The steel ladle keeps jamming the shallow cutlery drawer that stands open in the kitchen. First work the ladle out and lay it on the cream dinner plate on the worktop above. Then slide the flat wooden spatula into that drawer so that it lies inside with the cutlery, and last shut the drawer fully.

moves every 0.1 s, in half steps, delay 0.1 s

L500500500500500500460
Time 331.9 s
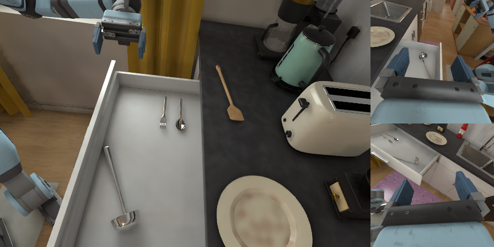C553 R394586224587529539548457424094e270626223 L469586367503517401400499497094e378605448

L499510492504498501460
L499524479510494503462
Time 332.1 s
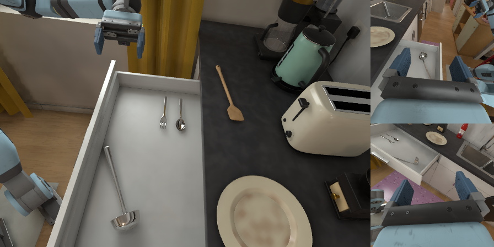C553 R394586224587529539548457424094e270626223 L469586367503517402400499497077e378605448

L501538464516492503500
L501552452522490505500
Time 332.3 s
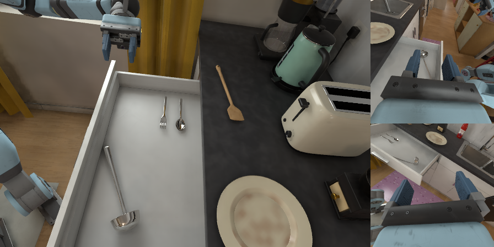C553 R394586224587529539548457424094e270626223 L469590364505522403400498494050e378605449

L502562442526486506500
L501570436531484507500
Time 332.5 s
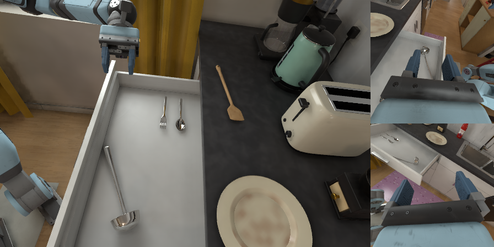C553 R394586224587529539548457424094e270626223 L470596358509531405401496490050e380603450

L501576433533484507500
L499576432533482507500
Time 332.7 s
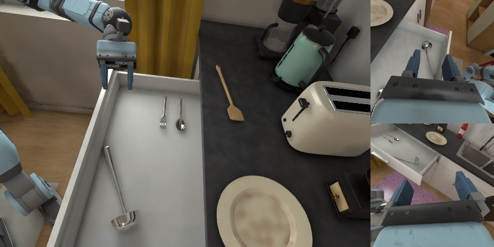C553 R394586224587529539548457424094e270626223 L470604351513542410402495483050e384600452

L501576433533482507500e568488494
L501576433535482508500e568508474
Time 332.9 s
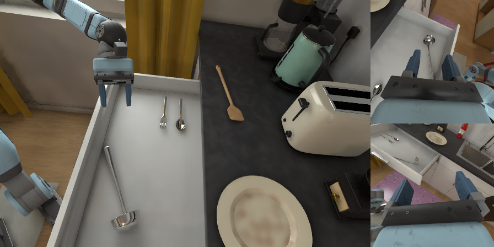C553 R394586224587529539548457424094e270626223 L470613343518554417403495476050e391597454

L502576434532482508500e547548443
L501578436533482507500e514594405
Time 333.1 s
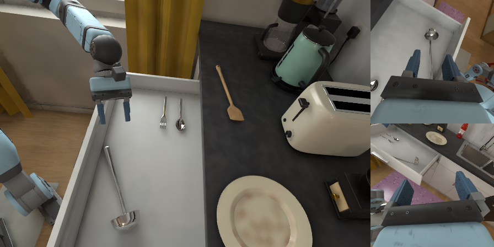C553 R394586224587529539548457424094e270626223 L470621336521564426405496469050e398598451

L501580439533482507500e485616376
L502580442532484508500e470610364
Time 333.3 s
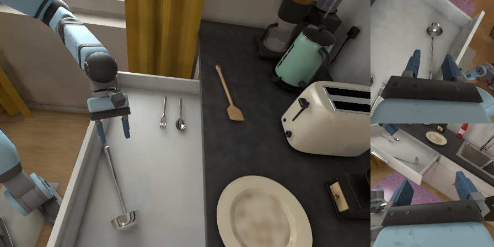C553 R394586224587529539548457424094e270626223 L470630329524573436407498462050e400608441

L502586444523488506500e453596362
L503590446e434578370
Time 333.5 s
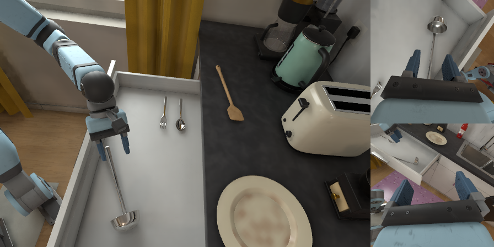C553 R394586224587529539548457424094e270626223 L470639322525581446410499457050e397620426

L504592451e427562378
L506590461e444540407
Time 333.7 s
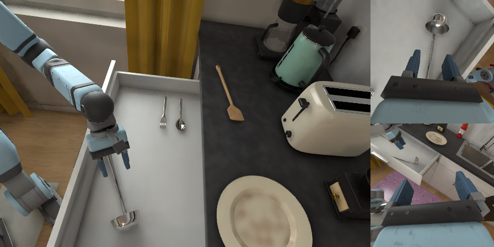C553 R394586224587529539548457424094e270626223 L471650316525582448410500456050e390629411

L506584471e471518447
L506570484
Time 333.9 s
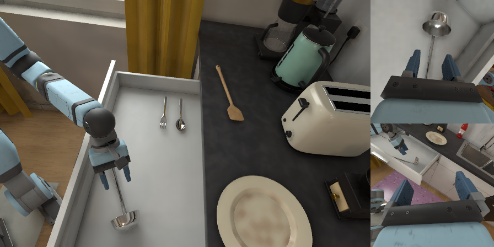C553 R394586224587529539548457424094e270626222 L471660312525582448410500456050e384634400

L505552491
L502536494
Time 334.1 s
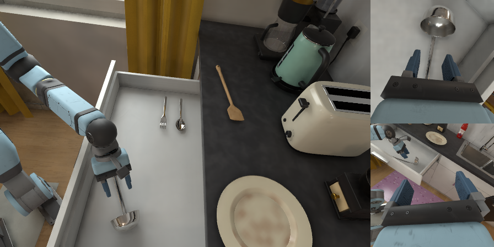C553 R394586224587529539548457424094e270626223 L472667310525582448410500456050e382635397

L503522497
hold
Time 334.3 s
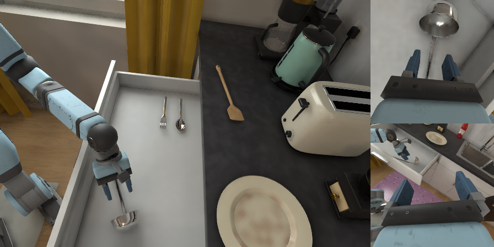C553 R394586224587529539548457424094e270626223 L472670310525582448410500456050e382635396

hold
hold
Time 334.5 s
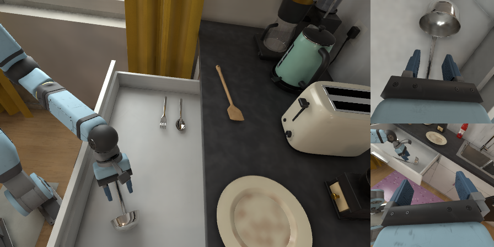C553 R394586224587529539548457424094e270626223 L472671310525582448410500456050e382635395

hold
hold
L501504498503502503500
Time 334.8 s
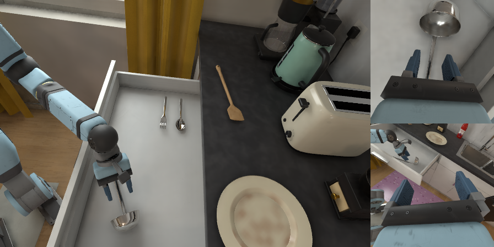C553 R394586224587529539548457424094e270626223 L472671310525582448410500456050e382635395

L503508497506502502500
L501510496506502502500
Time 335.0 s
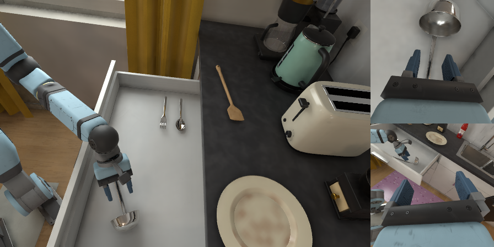C553 R394586224587529539548457424094e270626223 L473671310524583449410500457050e383635395

L501510496506502502500
L501510496
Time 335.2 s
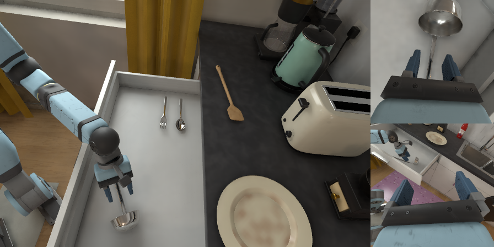C553 R394586224587529539548457424094e270626223 L473672309523584451410500457050e384635394

L501510496504502501500
L501510496506502502500
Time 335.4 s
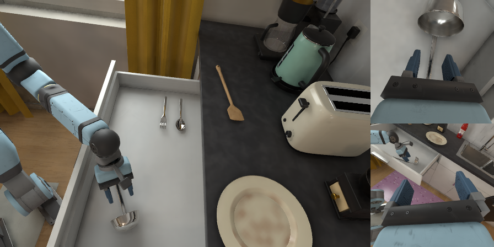C553 R394586224587529539548457424094e270626223 L473674309523585452409500458050e384635394

L504508495506500502500
L503510497505500504500
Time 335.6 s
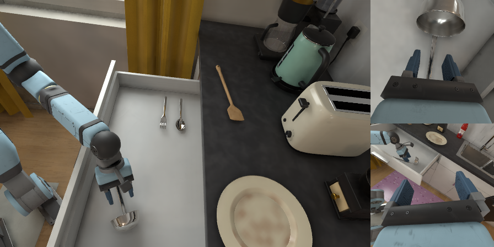C553 R394586224587529539548457424094e270626223 L473675308522586454409501458050e385636393

L501510496505502504500
L501510498504502501500
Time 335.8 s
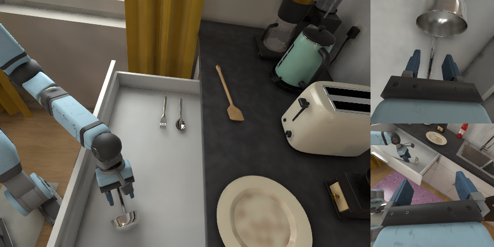C553 R394586224587529539548457424094e270626223 L473676308520587456409500458050e386636392

L501510498504502501500
L500510497
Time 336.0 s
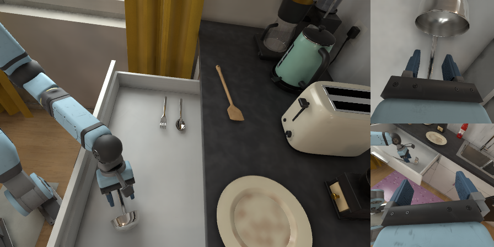C553 R394586224587529539548457424094e270626223 L474677308520588457409500459050e387636391

L500510497
L500510500
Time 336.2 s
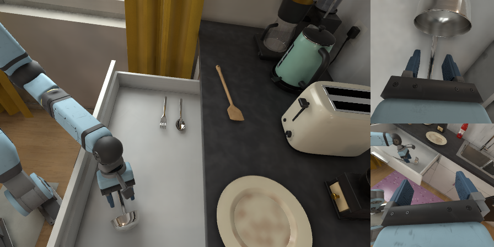C553 R394586224587529539548457424094e270626223 L474678307519588457409500460050e388636391

L500510500
L500512500e503500503
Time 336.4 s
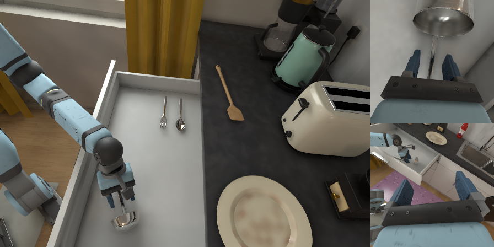C553 R394586224587529539548457424094e270626223 L474679307519588457409500460050e388636391

L500510500e505500504
L500510500
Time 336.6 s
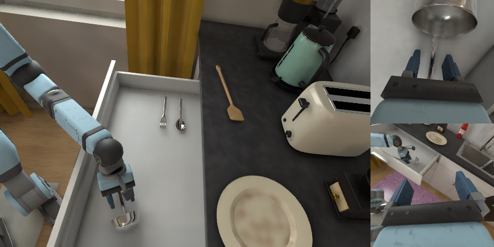C553 R394586224587529539548457424094e270626223 L474680307519588457409500460050e388636391

L500510500
L500510500
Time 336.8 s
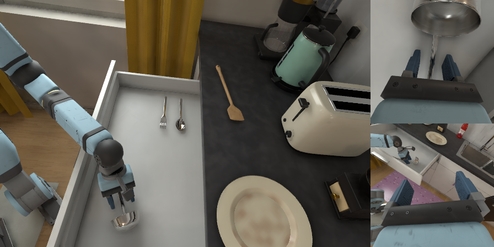C553 R394586224587529539548457424094e270626222 L473681307519588457409500460050e388636391

L500510500
L500500500
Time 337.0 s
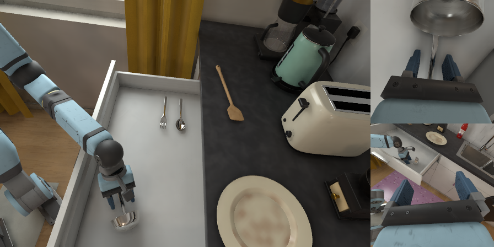C553 R394586224587529539548457424094e270626222 L474682307519588457408500460050e388636391

hold
hold
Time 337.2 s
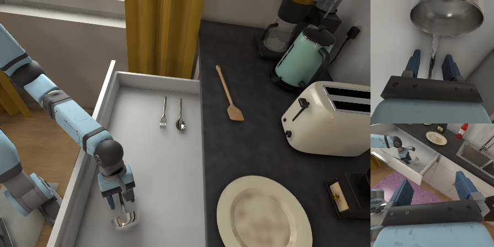C553 R394586224587529539548457424094e270626223 L473682307519588457409500460050e388636391

hold
hold
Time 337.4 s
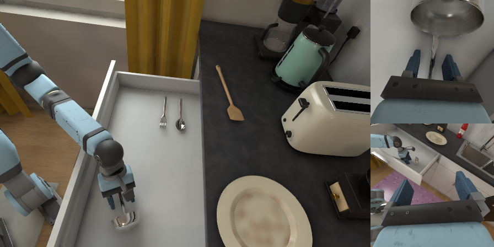C553 R394586224587529539548457424094e270626222 L474682307519588457409500460050e388636391

hold
L500500500500500500460
L500498500500500500460
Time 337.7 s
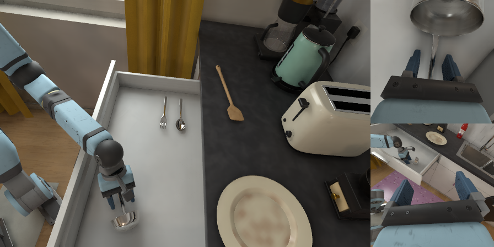C553 R394586224587529539548457424094e270626222 L474682307519588457409500460050e388636391

L500498500500500500460
L500500500500500500467
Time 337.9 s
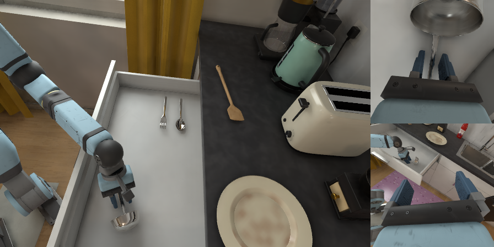C553 R394586224587529539548457424094e270626222 L473682307519588457409500460022e388636391

hold
hold
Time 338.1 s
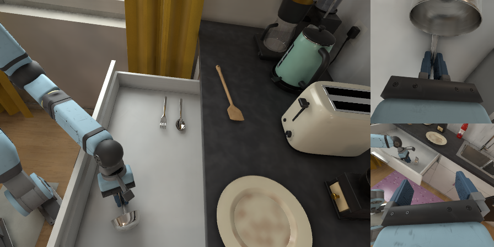C553 R394586224587529539548457424094e270626222 L473682307519588457409500460011e388636391

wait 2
L503484500
L507468501
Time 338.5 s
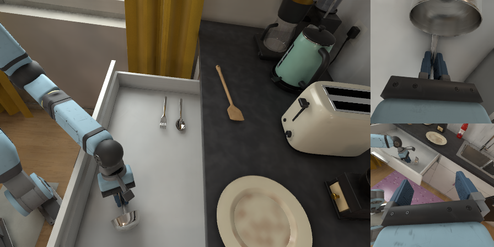C553 R394586224587529539548457424094e270626222 L473681307519589458409500460011e388636391

L514450499
L521438497500498500500
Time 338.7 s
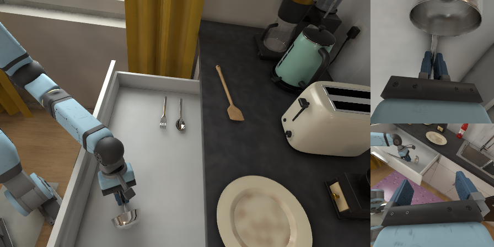C553 R394586224587529539548457424094e270626222 L475677307519589458409500460011e388636391

L532426495500496500500e534496494
L544418494500492500500e540496483
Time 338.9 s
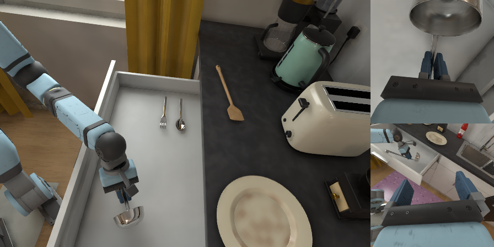C553 R394586224587529539548457424094e270626222 L477670307519589458409500459011e390636390

L550414492500490500500e528500450
L553414492500490500500e530500442
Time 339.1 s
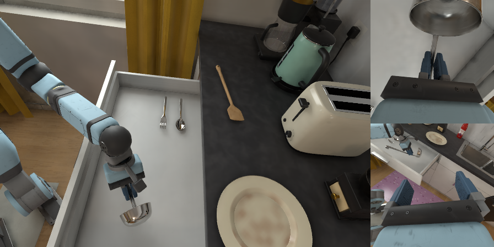C553 R394586224587529539548457424094e270626222 L483660306521589459410500455011e395635388

L557414490498490499500e536496434
L564420491500490500500e541492428
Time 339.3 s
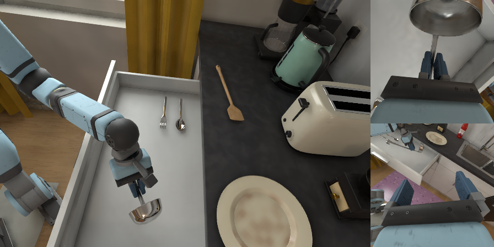C553 R394586224587529539548457424094e270626222 L489651305522589459412500452011e398635382

L573430487500490500500
L581440487500490500500
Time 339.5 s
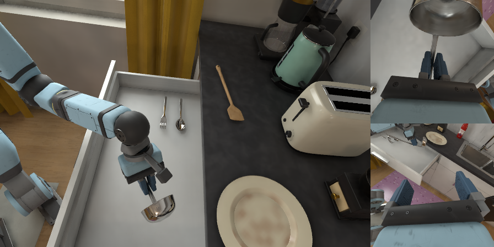C553 R394586224587529539548457424094e270626223 L496642304524589460414500449011e403634374

L588452487498490499500
L594464484498490499500
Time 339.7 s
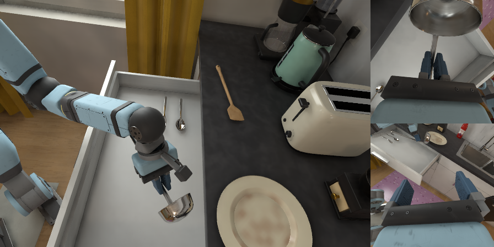C553 R394586224587529539548457424094e270626223 L506636303525589461416500446011e411631368

L596476484500490500500e575460466
L599484483501490498500
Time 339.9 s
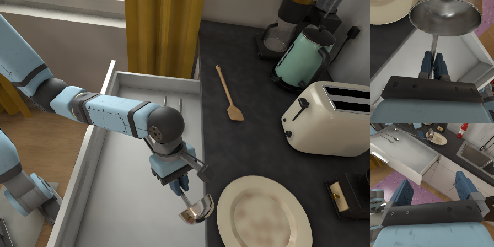C553 R394586224587529539548457424094e270626223 L516633301526589462418499442011e419628363

L601492485500488497500
L602496483498488499500
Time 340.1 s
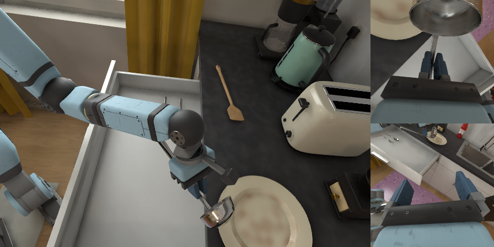C553 R394586224587529539548457424094e270626223 L527631299528589463421500439011e427622360

L599500483498490499500
L599502483500492497500
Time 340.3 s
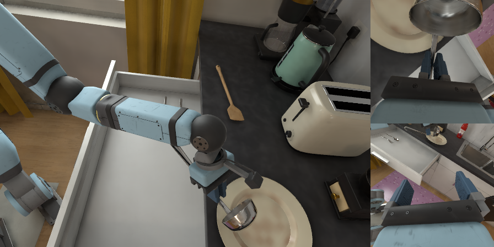C553 R394586224587529539548457424094e270626222 L539631297529589464423499436011e435617355

L592510485
L584516486
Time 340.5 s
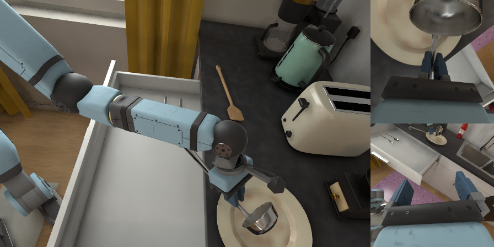C553 R394586224587529539548457424094e270626222 L550632295530588465425499434011e443609351

L570518490
L554518491
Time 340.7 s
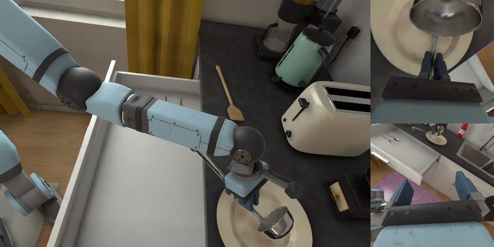C553 R394586224587529539548457424094e270626223 L559634294530588465425500434011e450601347

L538516495
L525510498
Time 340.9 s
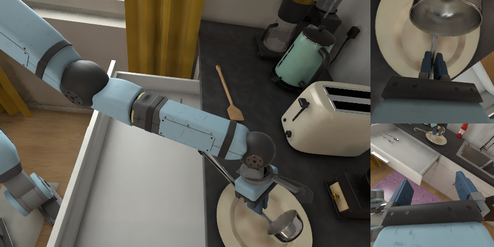C553 R394586224587529539548457424094e270626223 L564636293531588465425500434011e455593344

L511506499500498500500
hold
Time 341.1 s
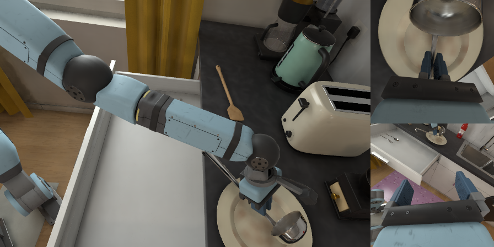C553 R394586224587529539548457424094e270626223 L566637293531588465425500434011e458588343

hold
hold
L500510497
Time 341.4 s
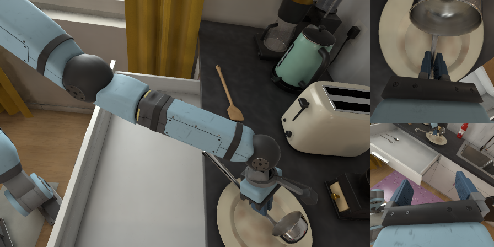C553 R394586224587529539548457424094e270626222 L566637293531588465426500433011e458588343

L502520494500502500500
L502524494500502497500
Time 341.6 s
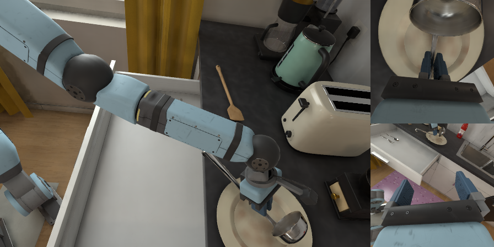C553 R394586224587529539548457424094e270626222 L566638293531588465426500433011e458587343

L501524496
L500522497
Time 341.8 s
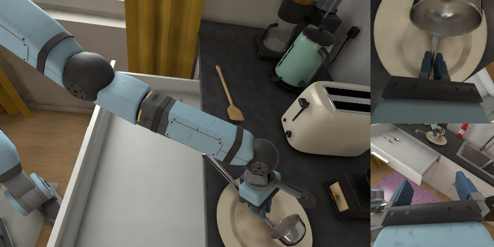C553 R394586224587529539548457424094e270626222 L567641292531588465425500434011e459586342

L501514498
hold
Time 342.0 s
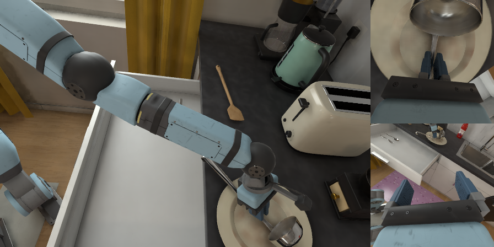C553 R394586224587529539548457424094e270626222 L567643292532588465425500434011e459585341

L500500500
hold
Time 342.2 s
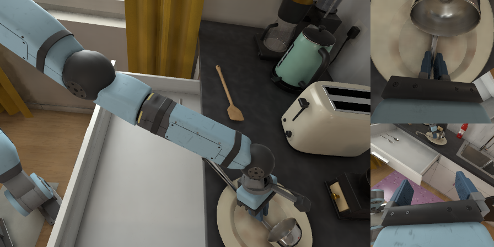C553 R394586224587529539548457424094e270626222 L567644292532588465425501434011e460584341

hold
L500500500500500500529
hold
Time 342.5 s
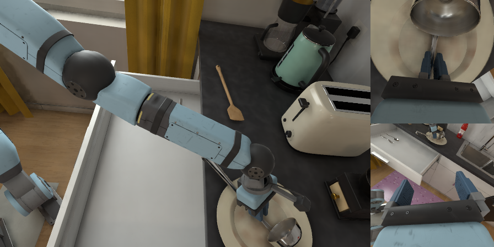C553 R394586224587529539548457424094e270626222 L567644292532588465425500434011e460584341

hold
hold
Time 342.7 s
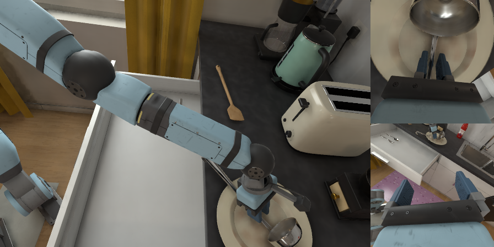C553 R394586224587529539548457424094e270626222 L567644292532588465425501434032e460584341

hold
hold
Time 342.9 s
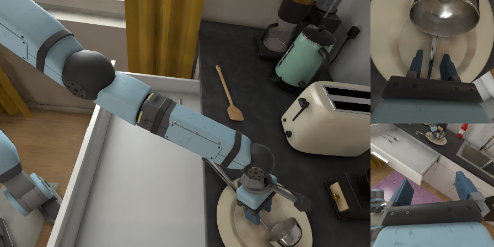C553 R394586224587529539548457424094e270626222 L567644292532588465425501434040e460584341

hold
hold
L496484505500500500506
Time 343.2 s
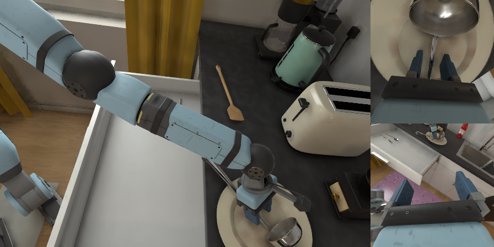C553 R394586224587529539548457424094e270626222 L567644292532588465425501434040e460584341

L491466514
L485452524
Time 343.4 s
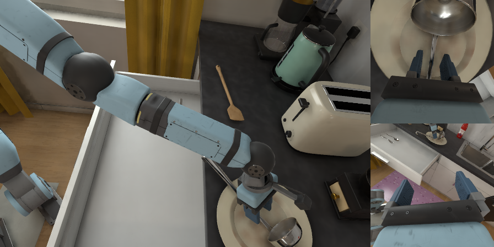C553 R394586224587529539548457424094e270626222 L566642292532588465425501434045e459586342

L482444537e483548540
L486450561499502502500e485540553
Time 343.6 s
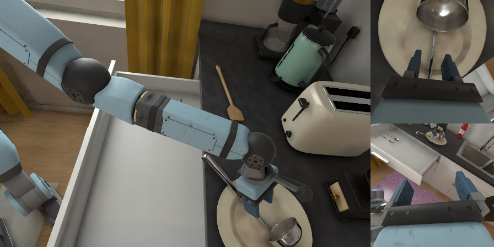C553 R394586224587529539548457424094e270626222 L564636296532588465425501434046e456591344

L491462583499506502500
L497478598498508499500
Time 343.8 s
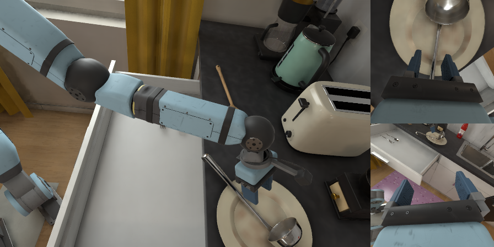C553 R394586224587529539548457424094e270626222 L563631303531588464424500435046e454596350

L500492604497510497500
L502498605496510499500
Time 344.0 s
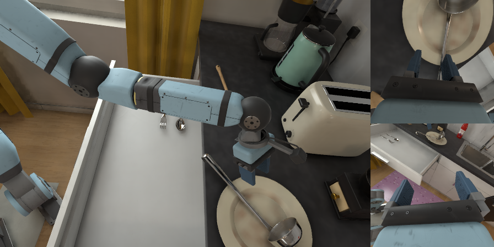C553 R394586224587529539548457424094e270626223 L563629314531587463422500437046e453600357

L500498607497510500500
L500498604498512499500
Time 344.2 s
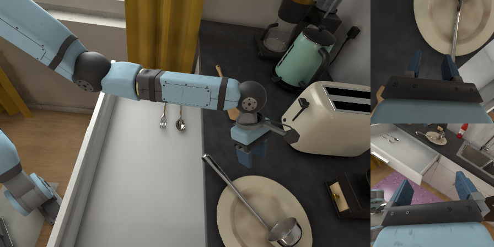C553 R394586224587529539548457424094e270626223 L563629326529587460420500440046e452602364

L500498604498510499500
L500498604498510499500
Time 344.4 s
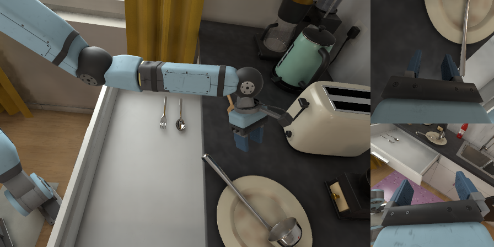C553 R394586224587529539548457424094e270626223 L563628338528586458417500444046e452603371

L500498604496510499500
L502498605496510499500
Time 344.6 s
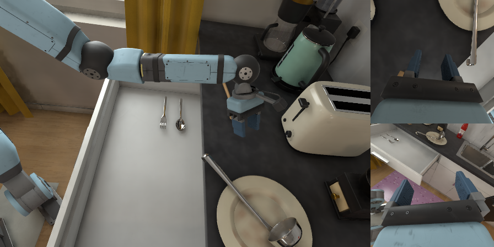C553 R394586224587529539548457424094e270626223 L562628349527586456415500447046e451603377

L500498604498510499500
L500498604498510499500
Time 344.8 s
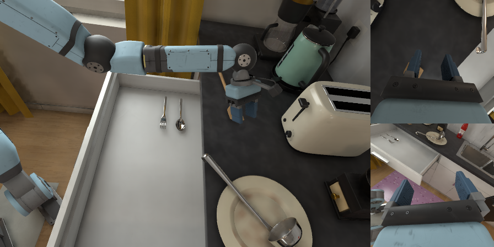C553 R394586224587529539548457424094e270626223 L563628361526585454413499450046e451602384

L500500604498510499500
L500506604498510499500
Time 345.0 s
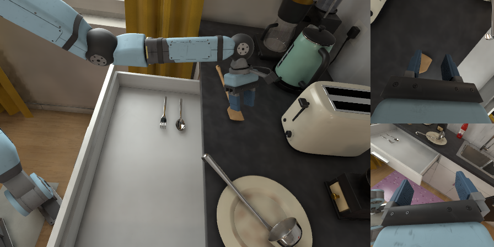C553 R394586224587529539548457424094e270626223 L562628372524584452411500454046e452601390

L497514601497510497500
L496522596496510499500
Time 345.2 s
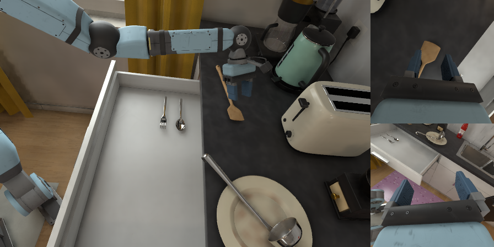C553 R394586224587529539548457424094e270626223 L562629384523584450409500458046e452598395

L497528586497510500500
L498528568500508500500
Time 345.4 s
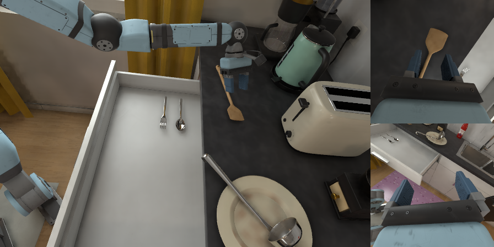C553 R394586224587529539548457424094e270626223 L562631394521583448408499461046e453595400

L498526553500506500500
L499520538
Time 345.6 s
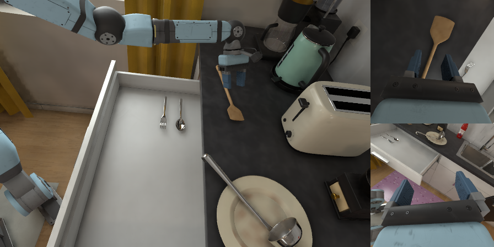C553 R394586224587529539548457424094e270626223 L561635401520582447407499464046e454592403

L500514526501502498500
L500506513
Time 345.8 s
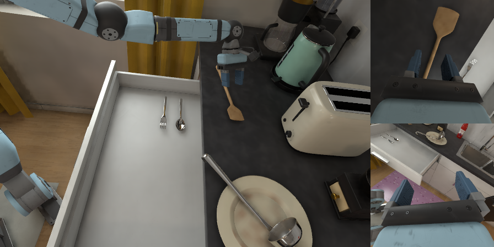C553 R394586224587529539548457424094e270626223 L561637405519582446406499465046e456589405

L499502504500500500500
hold
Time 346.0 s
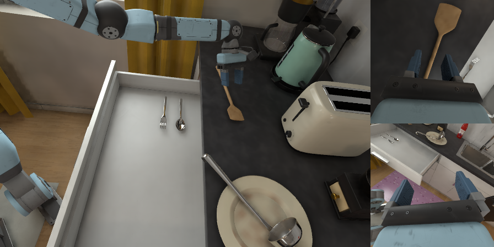C553 R394586224587529539548457424094e270626223 L561637406520582447406500466046e456588405

hold
L502510488500502500500
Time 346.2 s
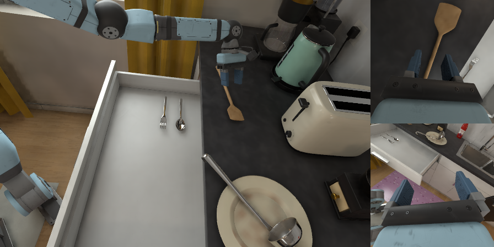C553 R394586224587529539548457424094e270626223 L561637406520582447406500465046e456588405

L503520477
L504528473500502500500
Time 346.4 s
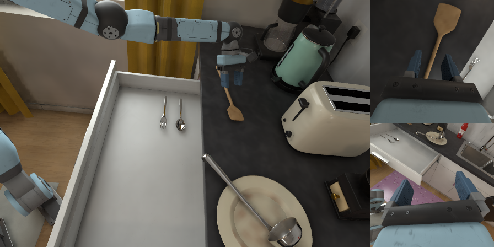C553 R394586224587529539548457424094e270626223 L561639404519582446406500466046e456588405

L503532474498502499500
L503526484498502499500
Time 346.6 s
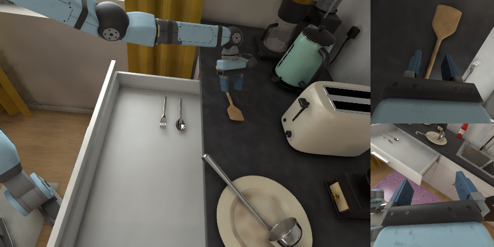C553 R394586224587529539548457424094e270626223 L562642401519582446406500467046e457588403

L499520494
L500510500
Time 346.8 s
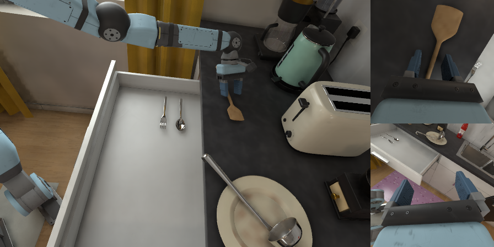C553 R394586224587529539548457424094e270626223 L562645400519582445405500468046e458587401

L500504500
hold
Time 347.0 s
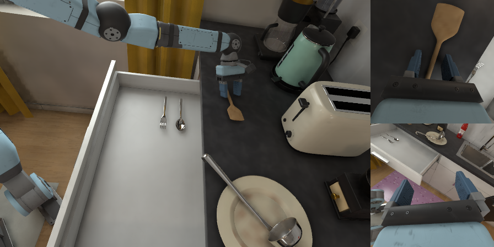C553 R394586224587529539548457424094e270626222 L562646400519582445405500468046e459587401

hold
L500500500500500500460
L500500500500500500460
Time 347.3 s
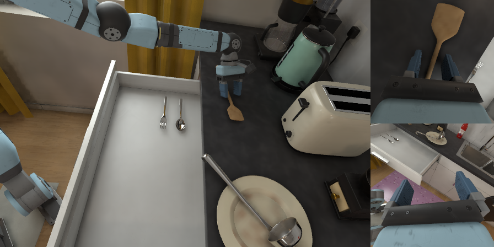C553 R394586224587529539548457424094e270626222 L562646400519582445405500468046e459587401

L500500500500500500460
L500500500500500500480
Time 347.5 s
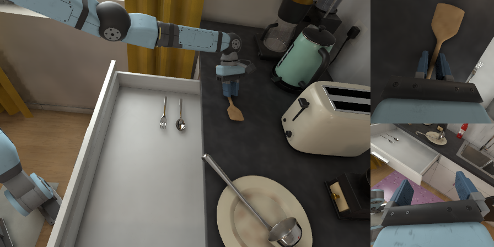C553 R394586224587529539548457424094e270626222 L562645400519582445405500468012e459587401

hold
hold
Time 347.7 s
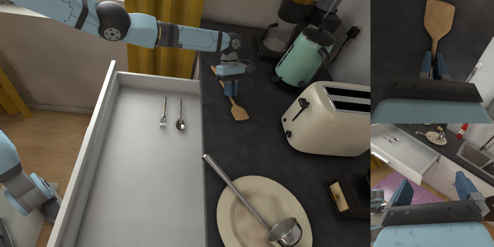C553 R394586224587529539548457424094e270626222 L562645400519582445405500468010e459587401

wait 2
L498486499
L498468496
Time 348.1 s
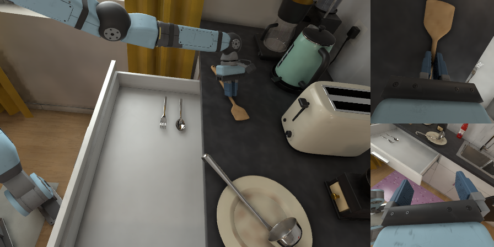C553 R394586224587529539548457424094e270626222 L562645400519582445405500468010e459587401

L495448491
L489438485
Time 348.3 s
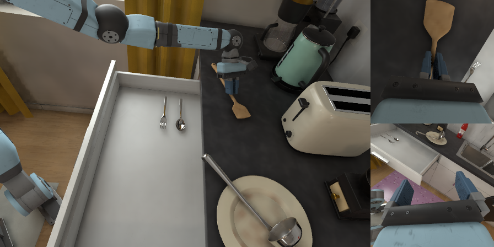C553 R394586224587529539548457424094e270626222 L562641399519582446405500467010e457589402

L476440467500502500500e465542510
L461450444500504500500
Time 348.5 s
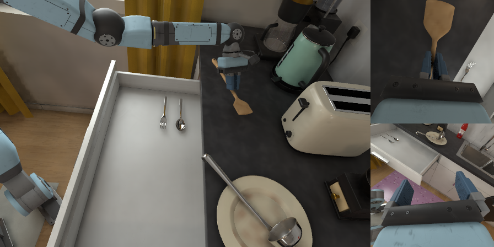C553 R394586224587529539548457424094e270626222 L560633397519582446405500467010e454593402

L449474424499508502500
L442492416499510502500
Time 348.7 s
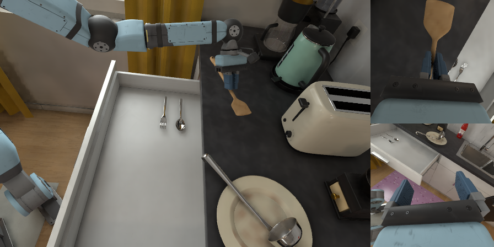C553 R394586224587529539548457424094e270626222 L555629390518582446405501469010e449599403

L439502413499512502500
L439504413499514502500
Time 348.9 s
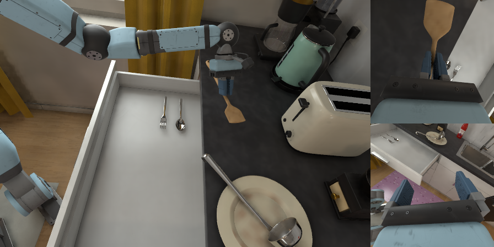C553 R394586224587529539548457424094e270626222 L549628381516582445404500473010e444605401

L439506413500514500500
L440504412500512500500
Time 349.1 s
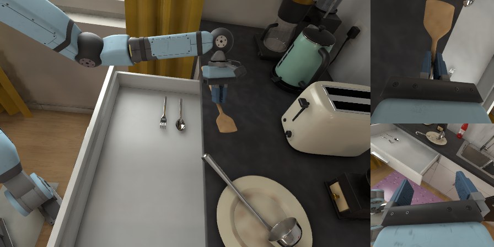C553 R394586224587529539548457424094e270626222 L542629371513582445402500478010e439611398

L439504411499512502500
L440504412499512502500
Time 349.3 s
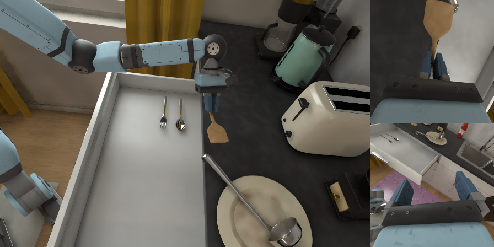C553 R394586224587529539548457424094e270626222 L535629362511582444402500482010e435615395

L439504413499512502500
L439504413499512502500e468526476
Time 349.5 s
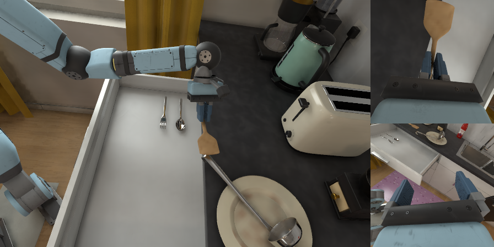C553 R394586224587529539548457424094e270626222 L528630352508582444401500486010e431619392

L441502415498512499500
L441504415498514499500
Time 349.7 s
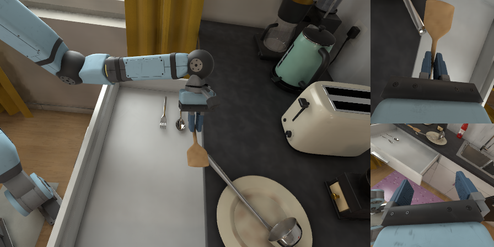C553 R394586224587529539548457424094e270626222 L522630342505582443400500491010e427622389

L441512415499512502500
L444524417500510500500
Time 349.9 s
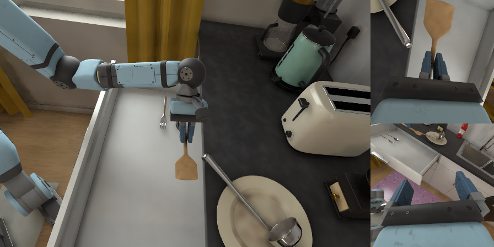C553 R394586224587529539548457424094e270626222 L515630333503582443400500496010e424625386

L450546428500508500500
L457566442
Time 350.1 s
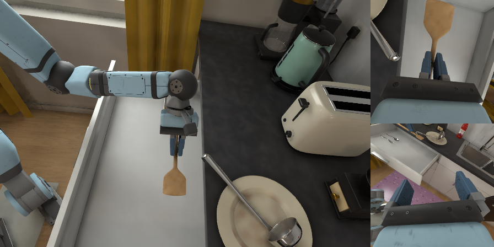C553 R394586224587529539548457424094e270626222 L509634324501582443400501499010e420627382

L471584460500502500500
L485594477
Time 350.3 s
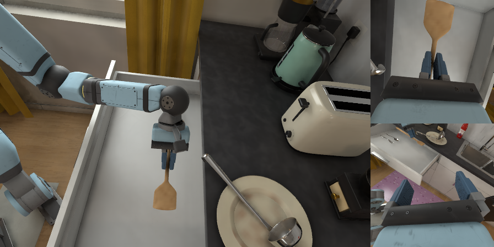C553 R394586224587529539548457424094e270626222 L505642318500582443400500500010e416629379

L495596491
L497588497
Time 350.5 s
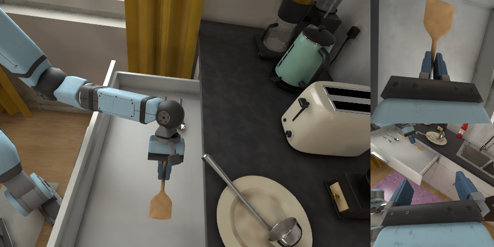C553 R394586224587529539548457424094e270626222 L504653316499582443400500501010e412631378

L497574500
L500560500500500500500
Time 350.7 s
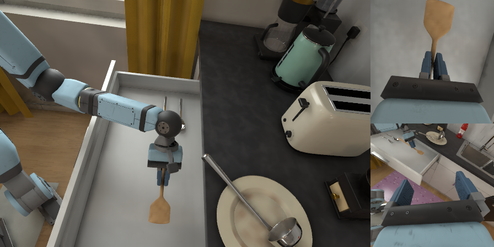C553 R394586224587529539548457424094e270626222 L503663316499582443400500501010e410632377

L502542501
L502528501
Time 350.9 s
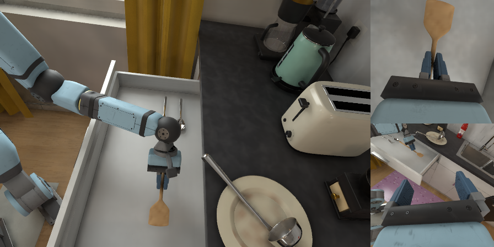C553 R394586224587529539548457424094e270626222 L503669316499582443400500501010e410632377

L500514500
hold
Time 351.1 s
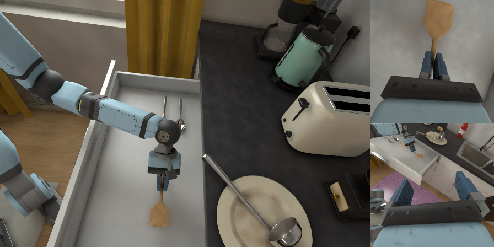C553 R394586224587529539548457424094e270626222 L504671316499582443400500501010e410632377

hold
hold
L500512503
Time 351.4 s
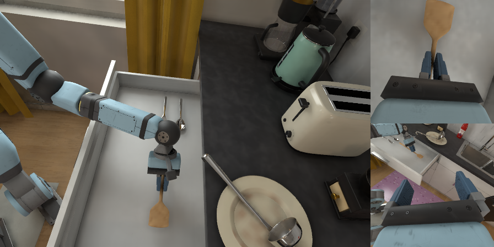C553 R394586224587529539548457424094e270626222 L503671316499582443400500501010e410632376

L500526503
L500534500
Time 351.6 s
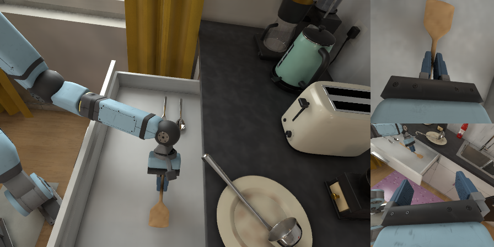C553 R394586224587529539548457424094e270626222 L503672316499582443400500501010e410632376

L500536500
L500530500
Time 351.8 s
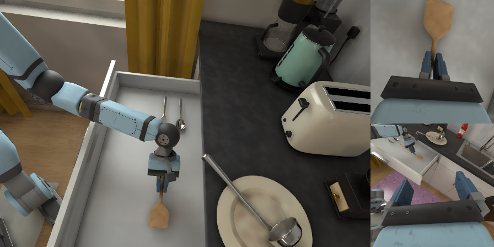C553 R394586224587529539548457424094e270626222 L503676316499582443400500501010e410632376

L500520500
hold
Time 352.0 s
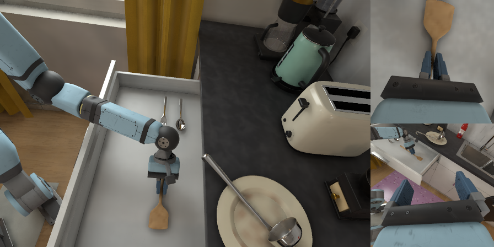C553 R394586224587529539548457424094e270626222 L504680316499582443400500501010e410632375

hold
hold
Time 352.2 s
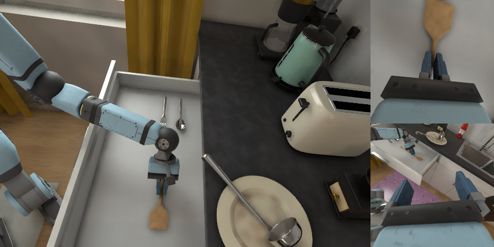C553 R394586224587529539548457424094e270626222 L504681316499582443400500501010e410632375

L500500500500500500535
hold
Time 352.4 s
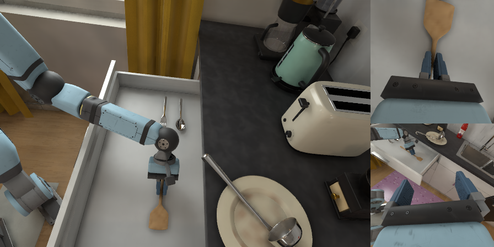C553 R394586224587529539548457424094e270626222 L503681316499582443400500501010e410632375

hold
hold
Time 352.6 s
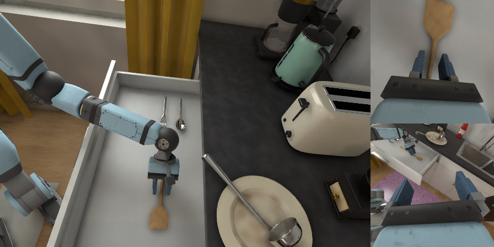C553 R394586224587529539548457424094e270626222 L504681316499582443400500501043e410632375

hold
hold
L497482500
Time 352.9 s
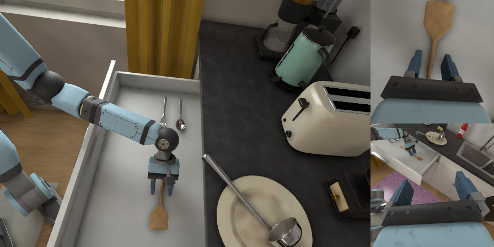C553 R394586224587529539548457424094e270626222 L504681316499582443400500501045e410632375

L496460502500498500500
L491444511500494500500
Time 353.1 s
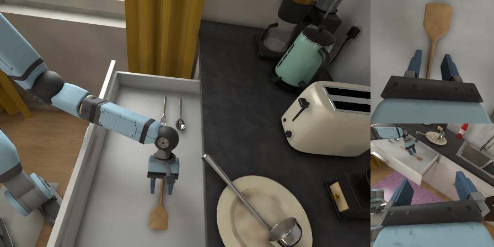C553 R394586224587529539548457424094e270626222 L503678316500582443400500501045e409632376

L483432520500490500500e476506526
L472422531500480500500
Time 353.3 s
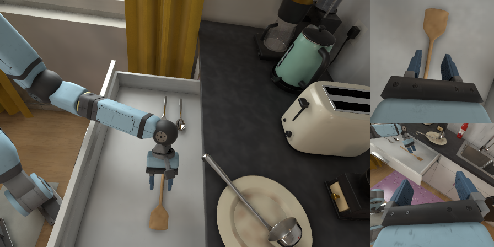C553 R394586224587529539548457424094e270626222 L502671318502582443400500498045e408633377

L463416542502472501500
L452422549500468503500
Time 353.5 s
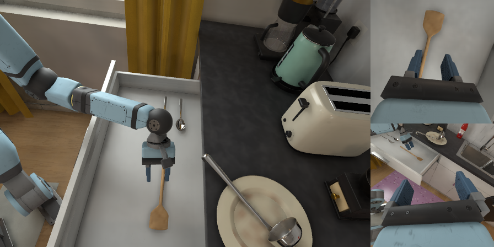C553 R394586224587529539548457424094e270626222 L498662322507582444401500489045e403634380

L447430555502468501500
L436448562502468501500
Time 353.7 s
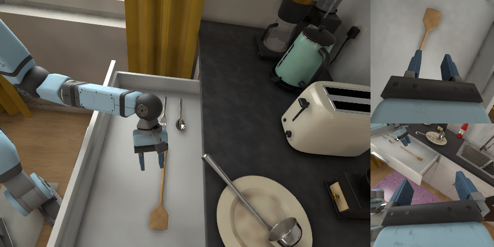C553 R394586224587529539548457424094e270626222 L493654327513583445403500476045e396635383

L427464567500466503500
L421480567502466501500
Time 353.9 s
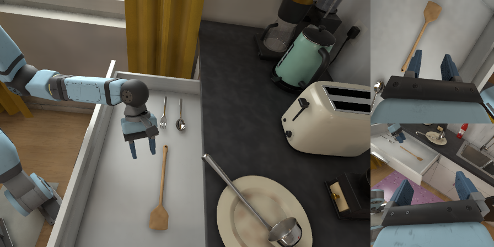C553 R394586224587529539548457424094e270626222 L486648335520583448407500464045e387637386

L420492569502468501500e388498519
L419500570502468501500e382492517
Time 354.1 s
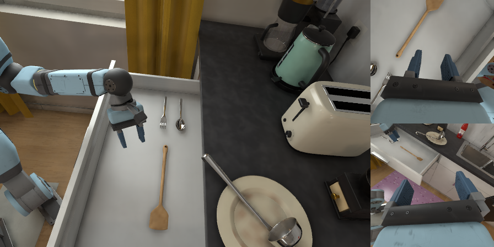C553 R394586224587529539548457424094e270626222 L477646342526583451412499453045e375637387

L417502572502466501500e381484516
L416502571502466501500e384472547
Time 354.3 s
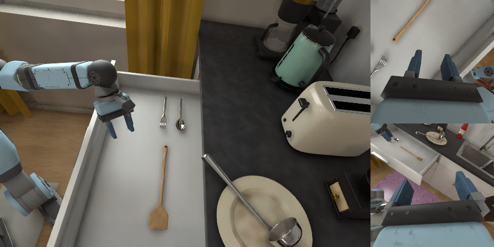C553 R394586224587529539548457424094e270626222 L468646350532583455419499442045e362637389

L416502571502468501500e392454584
L417502572502468501500e393444580
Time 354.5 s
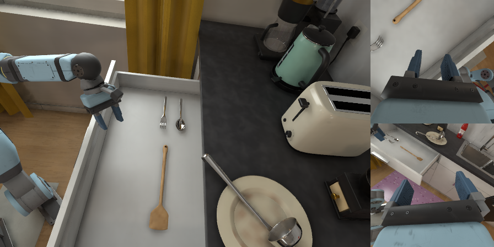C553 R394586224587529539548457424094e270626222 L458646358537584460427500432045e349634393

L419502570502468501500e390436565
L417502569502468501500e390430549
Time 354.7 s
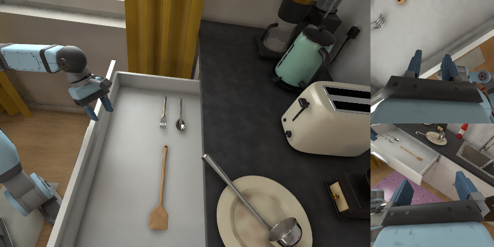C553 R394586224587529539548457424094e270626222 L449646366541584465436500423045e337627403

L417504569500468500500e392422540
L422520566500470500500e402412549
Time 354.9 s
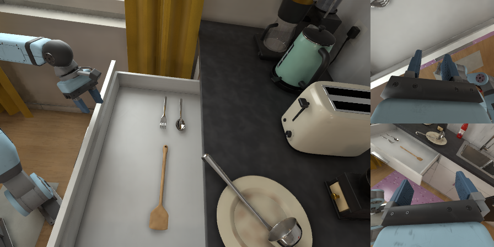C553 R394586224587529539548457424094e270626222 L440646373545584471446500416045e325620408

L432540558500476500500e424412551
L457568540498482496500e455442533
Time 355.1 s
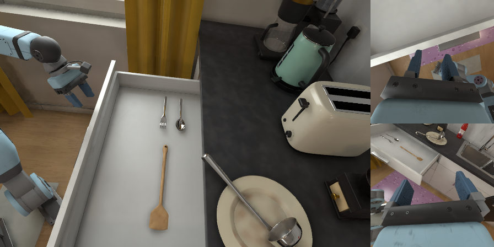C553 R394586224587529539548457424094e270626222 L431649380548584476456500410045e314610413

L483590520498486493500e483484504
L506588508498490496500e510512498
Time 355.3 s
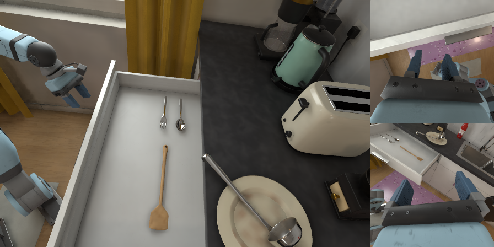C553 R394586224587529539548457424094e270626222 L428658384551583478461500408045e308603417

L520568501498494496500e524524493
L530540501e528528492
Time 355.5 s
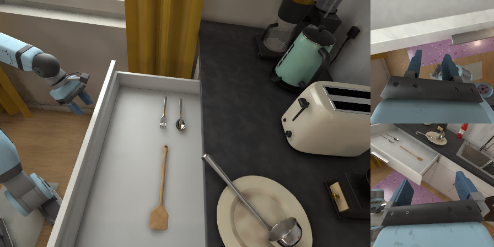C553 R394586224587529539548457424094e270626222 L429667385553582480464500407045e309604417

L537516499e528532482
L540504499500498500500e528532482
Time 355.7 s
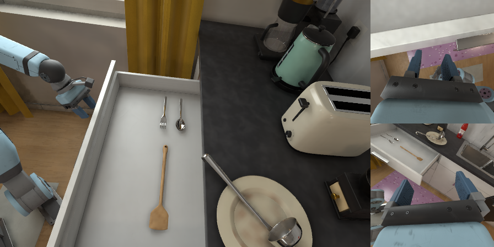C553 R394586224587529539548457424094e270626222 L433671385554582480465500406045e312607416

L547500497500496497500e531534481
L561500498499494494500e537542471
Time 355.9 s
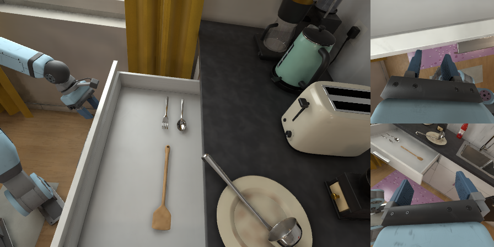C553 R393586224587529539548457424094e270626222 L436671385555581480466500406045e315610414

L574500499499494492500
L587498499498494490500
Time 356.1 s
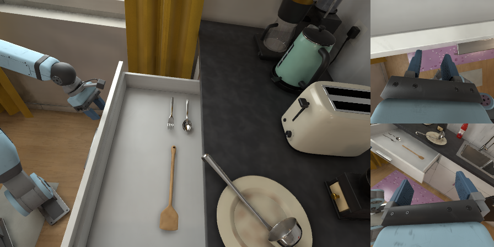C553 R394586224587529539548457424094e270626222 L443671384557580482469500405044e319615411

L595498501499492489500
L604496503499490489500e577546476
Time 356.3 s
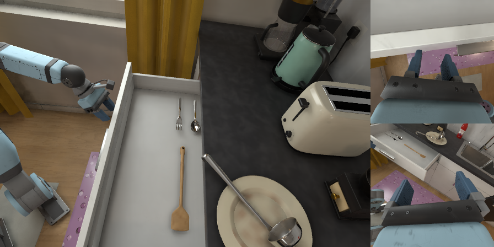C553 R393586224587529539548457424094e270626222 L453671384560578482471500404044e325620408

L608496504497488487500e580546462
L611494504499488486500e580550434
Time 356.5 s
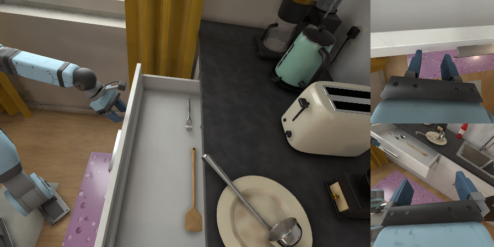C553 R394586224587529539548457424094e270626222 L464671384564575484475500403044e334625406

L610494502499490486500e583548418
L607494503499490486500e586542405
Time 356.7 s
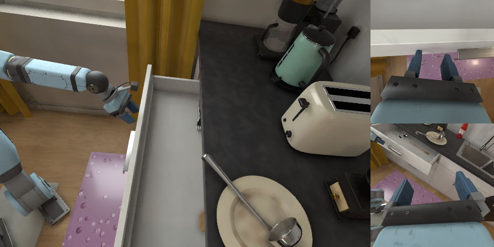C553 R394586224587529539548457424094e270626222 L476671384568572486479500402044e342630399

L607494503500488487500e592534405
L607494503499488489500e596524403
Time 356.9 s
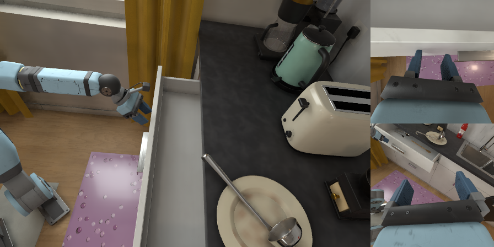C553 R394586224587529539548457424094e270626222 L487670384572569488483500401044e352635389

L610494502499488486500e602514395
L608496501499488486500e606504393
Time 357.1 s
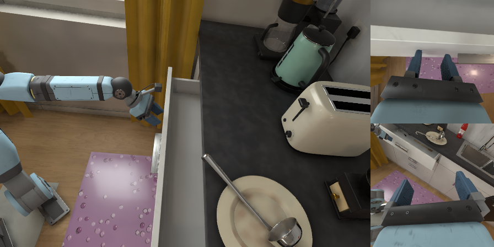C553 R394586224587529539548457424094e270626222 L499670385575566491488500401044e363638379

L605496501499490489500e607494417
L601498500499492492500e605486439
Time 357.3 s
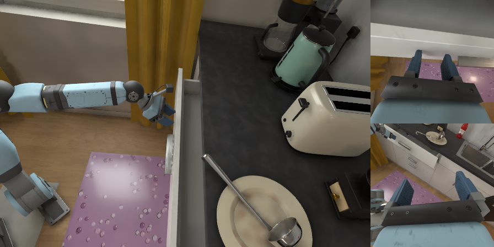C553 R394586224587529539548457424094e270626222 L511670385578562493492499400045e374638367

L597498499501492493500e601482453
L587498499501494496500e588482474
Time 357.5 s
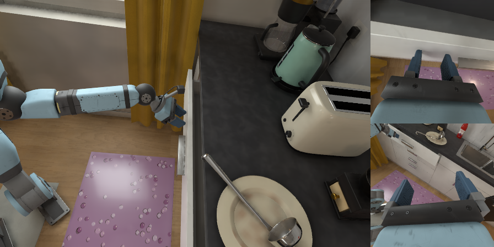C553 R394586224587529539548457424094e270626222 L522670385580559496495499400045e386637360

L575498500501496498500
L560498500501496498500
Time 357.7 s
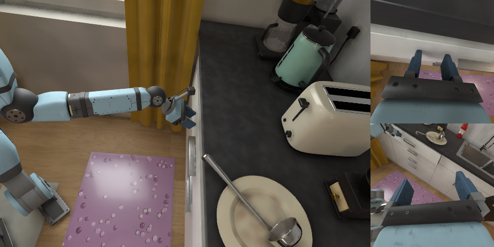C553 R394586224587529539548457424094e270626222 L531670385581558497497500400045e396635357

L547498500500496497500
L534500500
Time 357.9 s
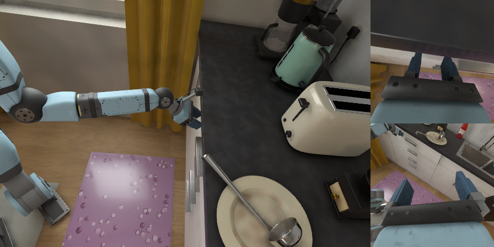C553 R394586224587529539548457424094e270626222 L537669385582558499499500400045e403633357

L524500499
L510500500
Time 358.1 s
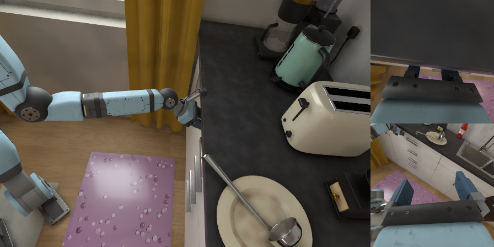C553 R394586224587529539548457424094e270626222 L541669385582557499499500400045e407632357

L500500500500500500500
hold
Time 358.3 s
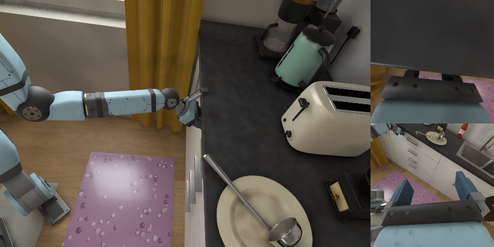C553 R394586224587529539548457424094e270626222 L542669385582557499499500400045e408631357

hold
hold
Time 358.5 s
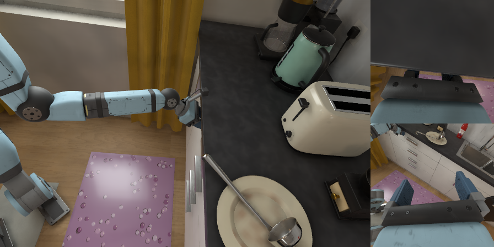C553 R394586224587529539548457424094e270626222 L542669385582557499499500400045e408631357

L480502499500500503525
L459500500501500506500
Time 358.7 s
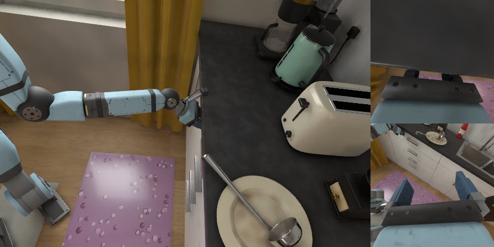C553 R394586224587529539548457424094e270626222 L541669385582557499499500400045e408631357

L442496501500500510500
L432488501501500511500e446512487
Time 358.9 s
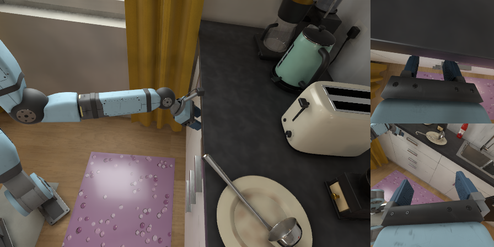C553 R394586224587529539548457424094e270626222 L535669385580560499499500400064e404632356

L426482501501500511500
L426476501500500513500
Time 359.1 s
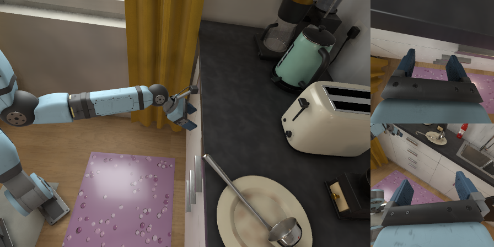C553 R394586224587529539548457424094e270626222 L527668385577563499499500400070e398634354

L435476501500500513500
L445478501500500510500
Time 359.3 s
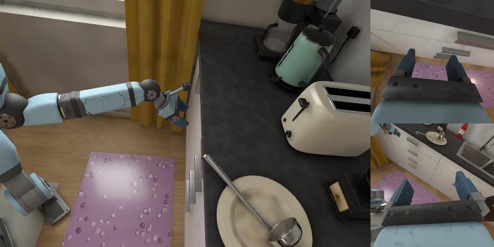C553 R394586224587529539548457424094e270626222 L519665385574567499499500400070e392635351

L460484501499500507500
L473488501501500506500
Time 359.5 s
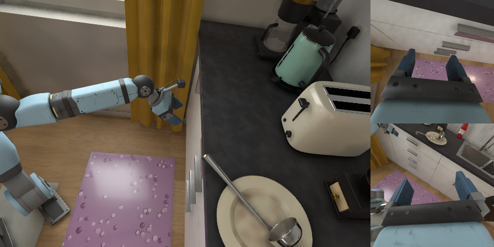C553 R394586224587529539548457424094e270626222 L514662385572569499499500400070e388635350

L486494501
hold
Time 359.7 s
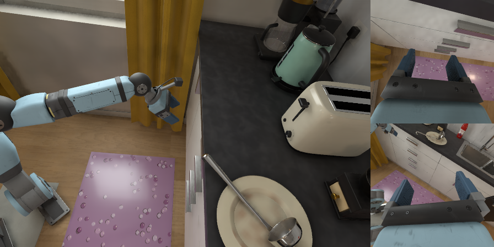C553 R394586224587529539548457424094e270626222 L511661385571571499499500400070e386635349

hold
L500500500
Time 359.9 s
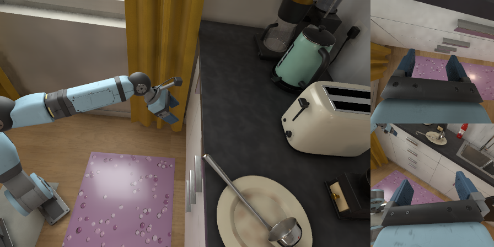C553 R394586224587529539548457424094e270626222 L511661385571571499499500400070e385635348

hold
hold
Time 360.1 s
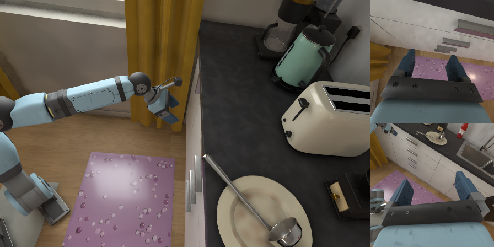C553 R394586224587529539548457424094e270626222 L511661385571571499499500400070e385635348

hold
hold
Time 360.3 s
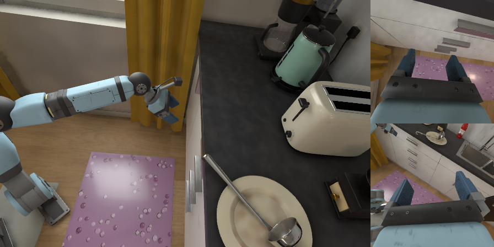C553 R394586224587529539548457424094e270626222 L511661385571571499499500400070e385635348

hold
hold
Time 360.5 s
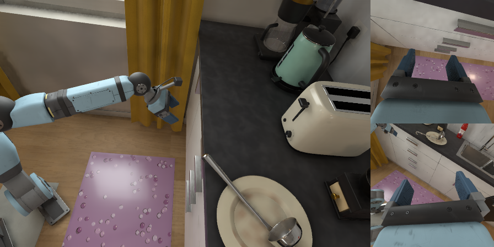C553 R394586224587529539548457424094e270626222 L511661385571571499499500400070e385635348

done
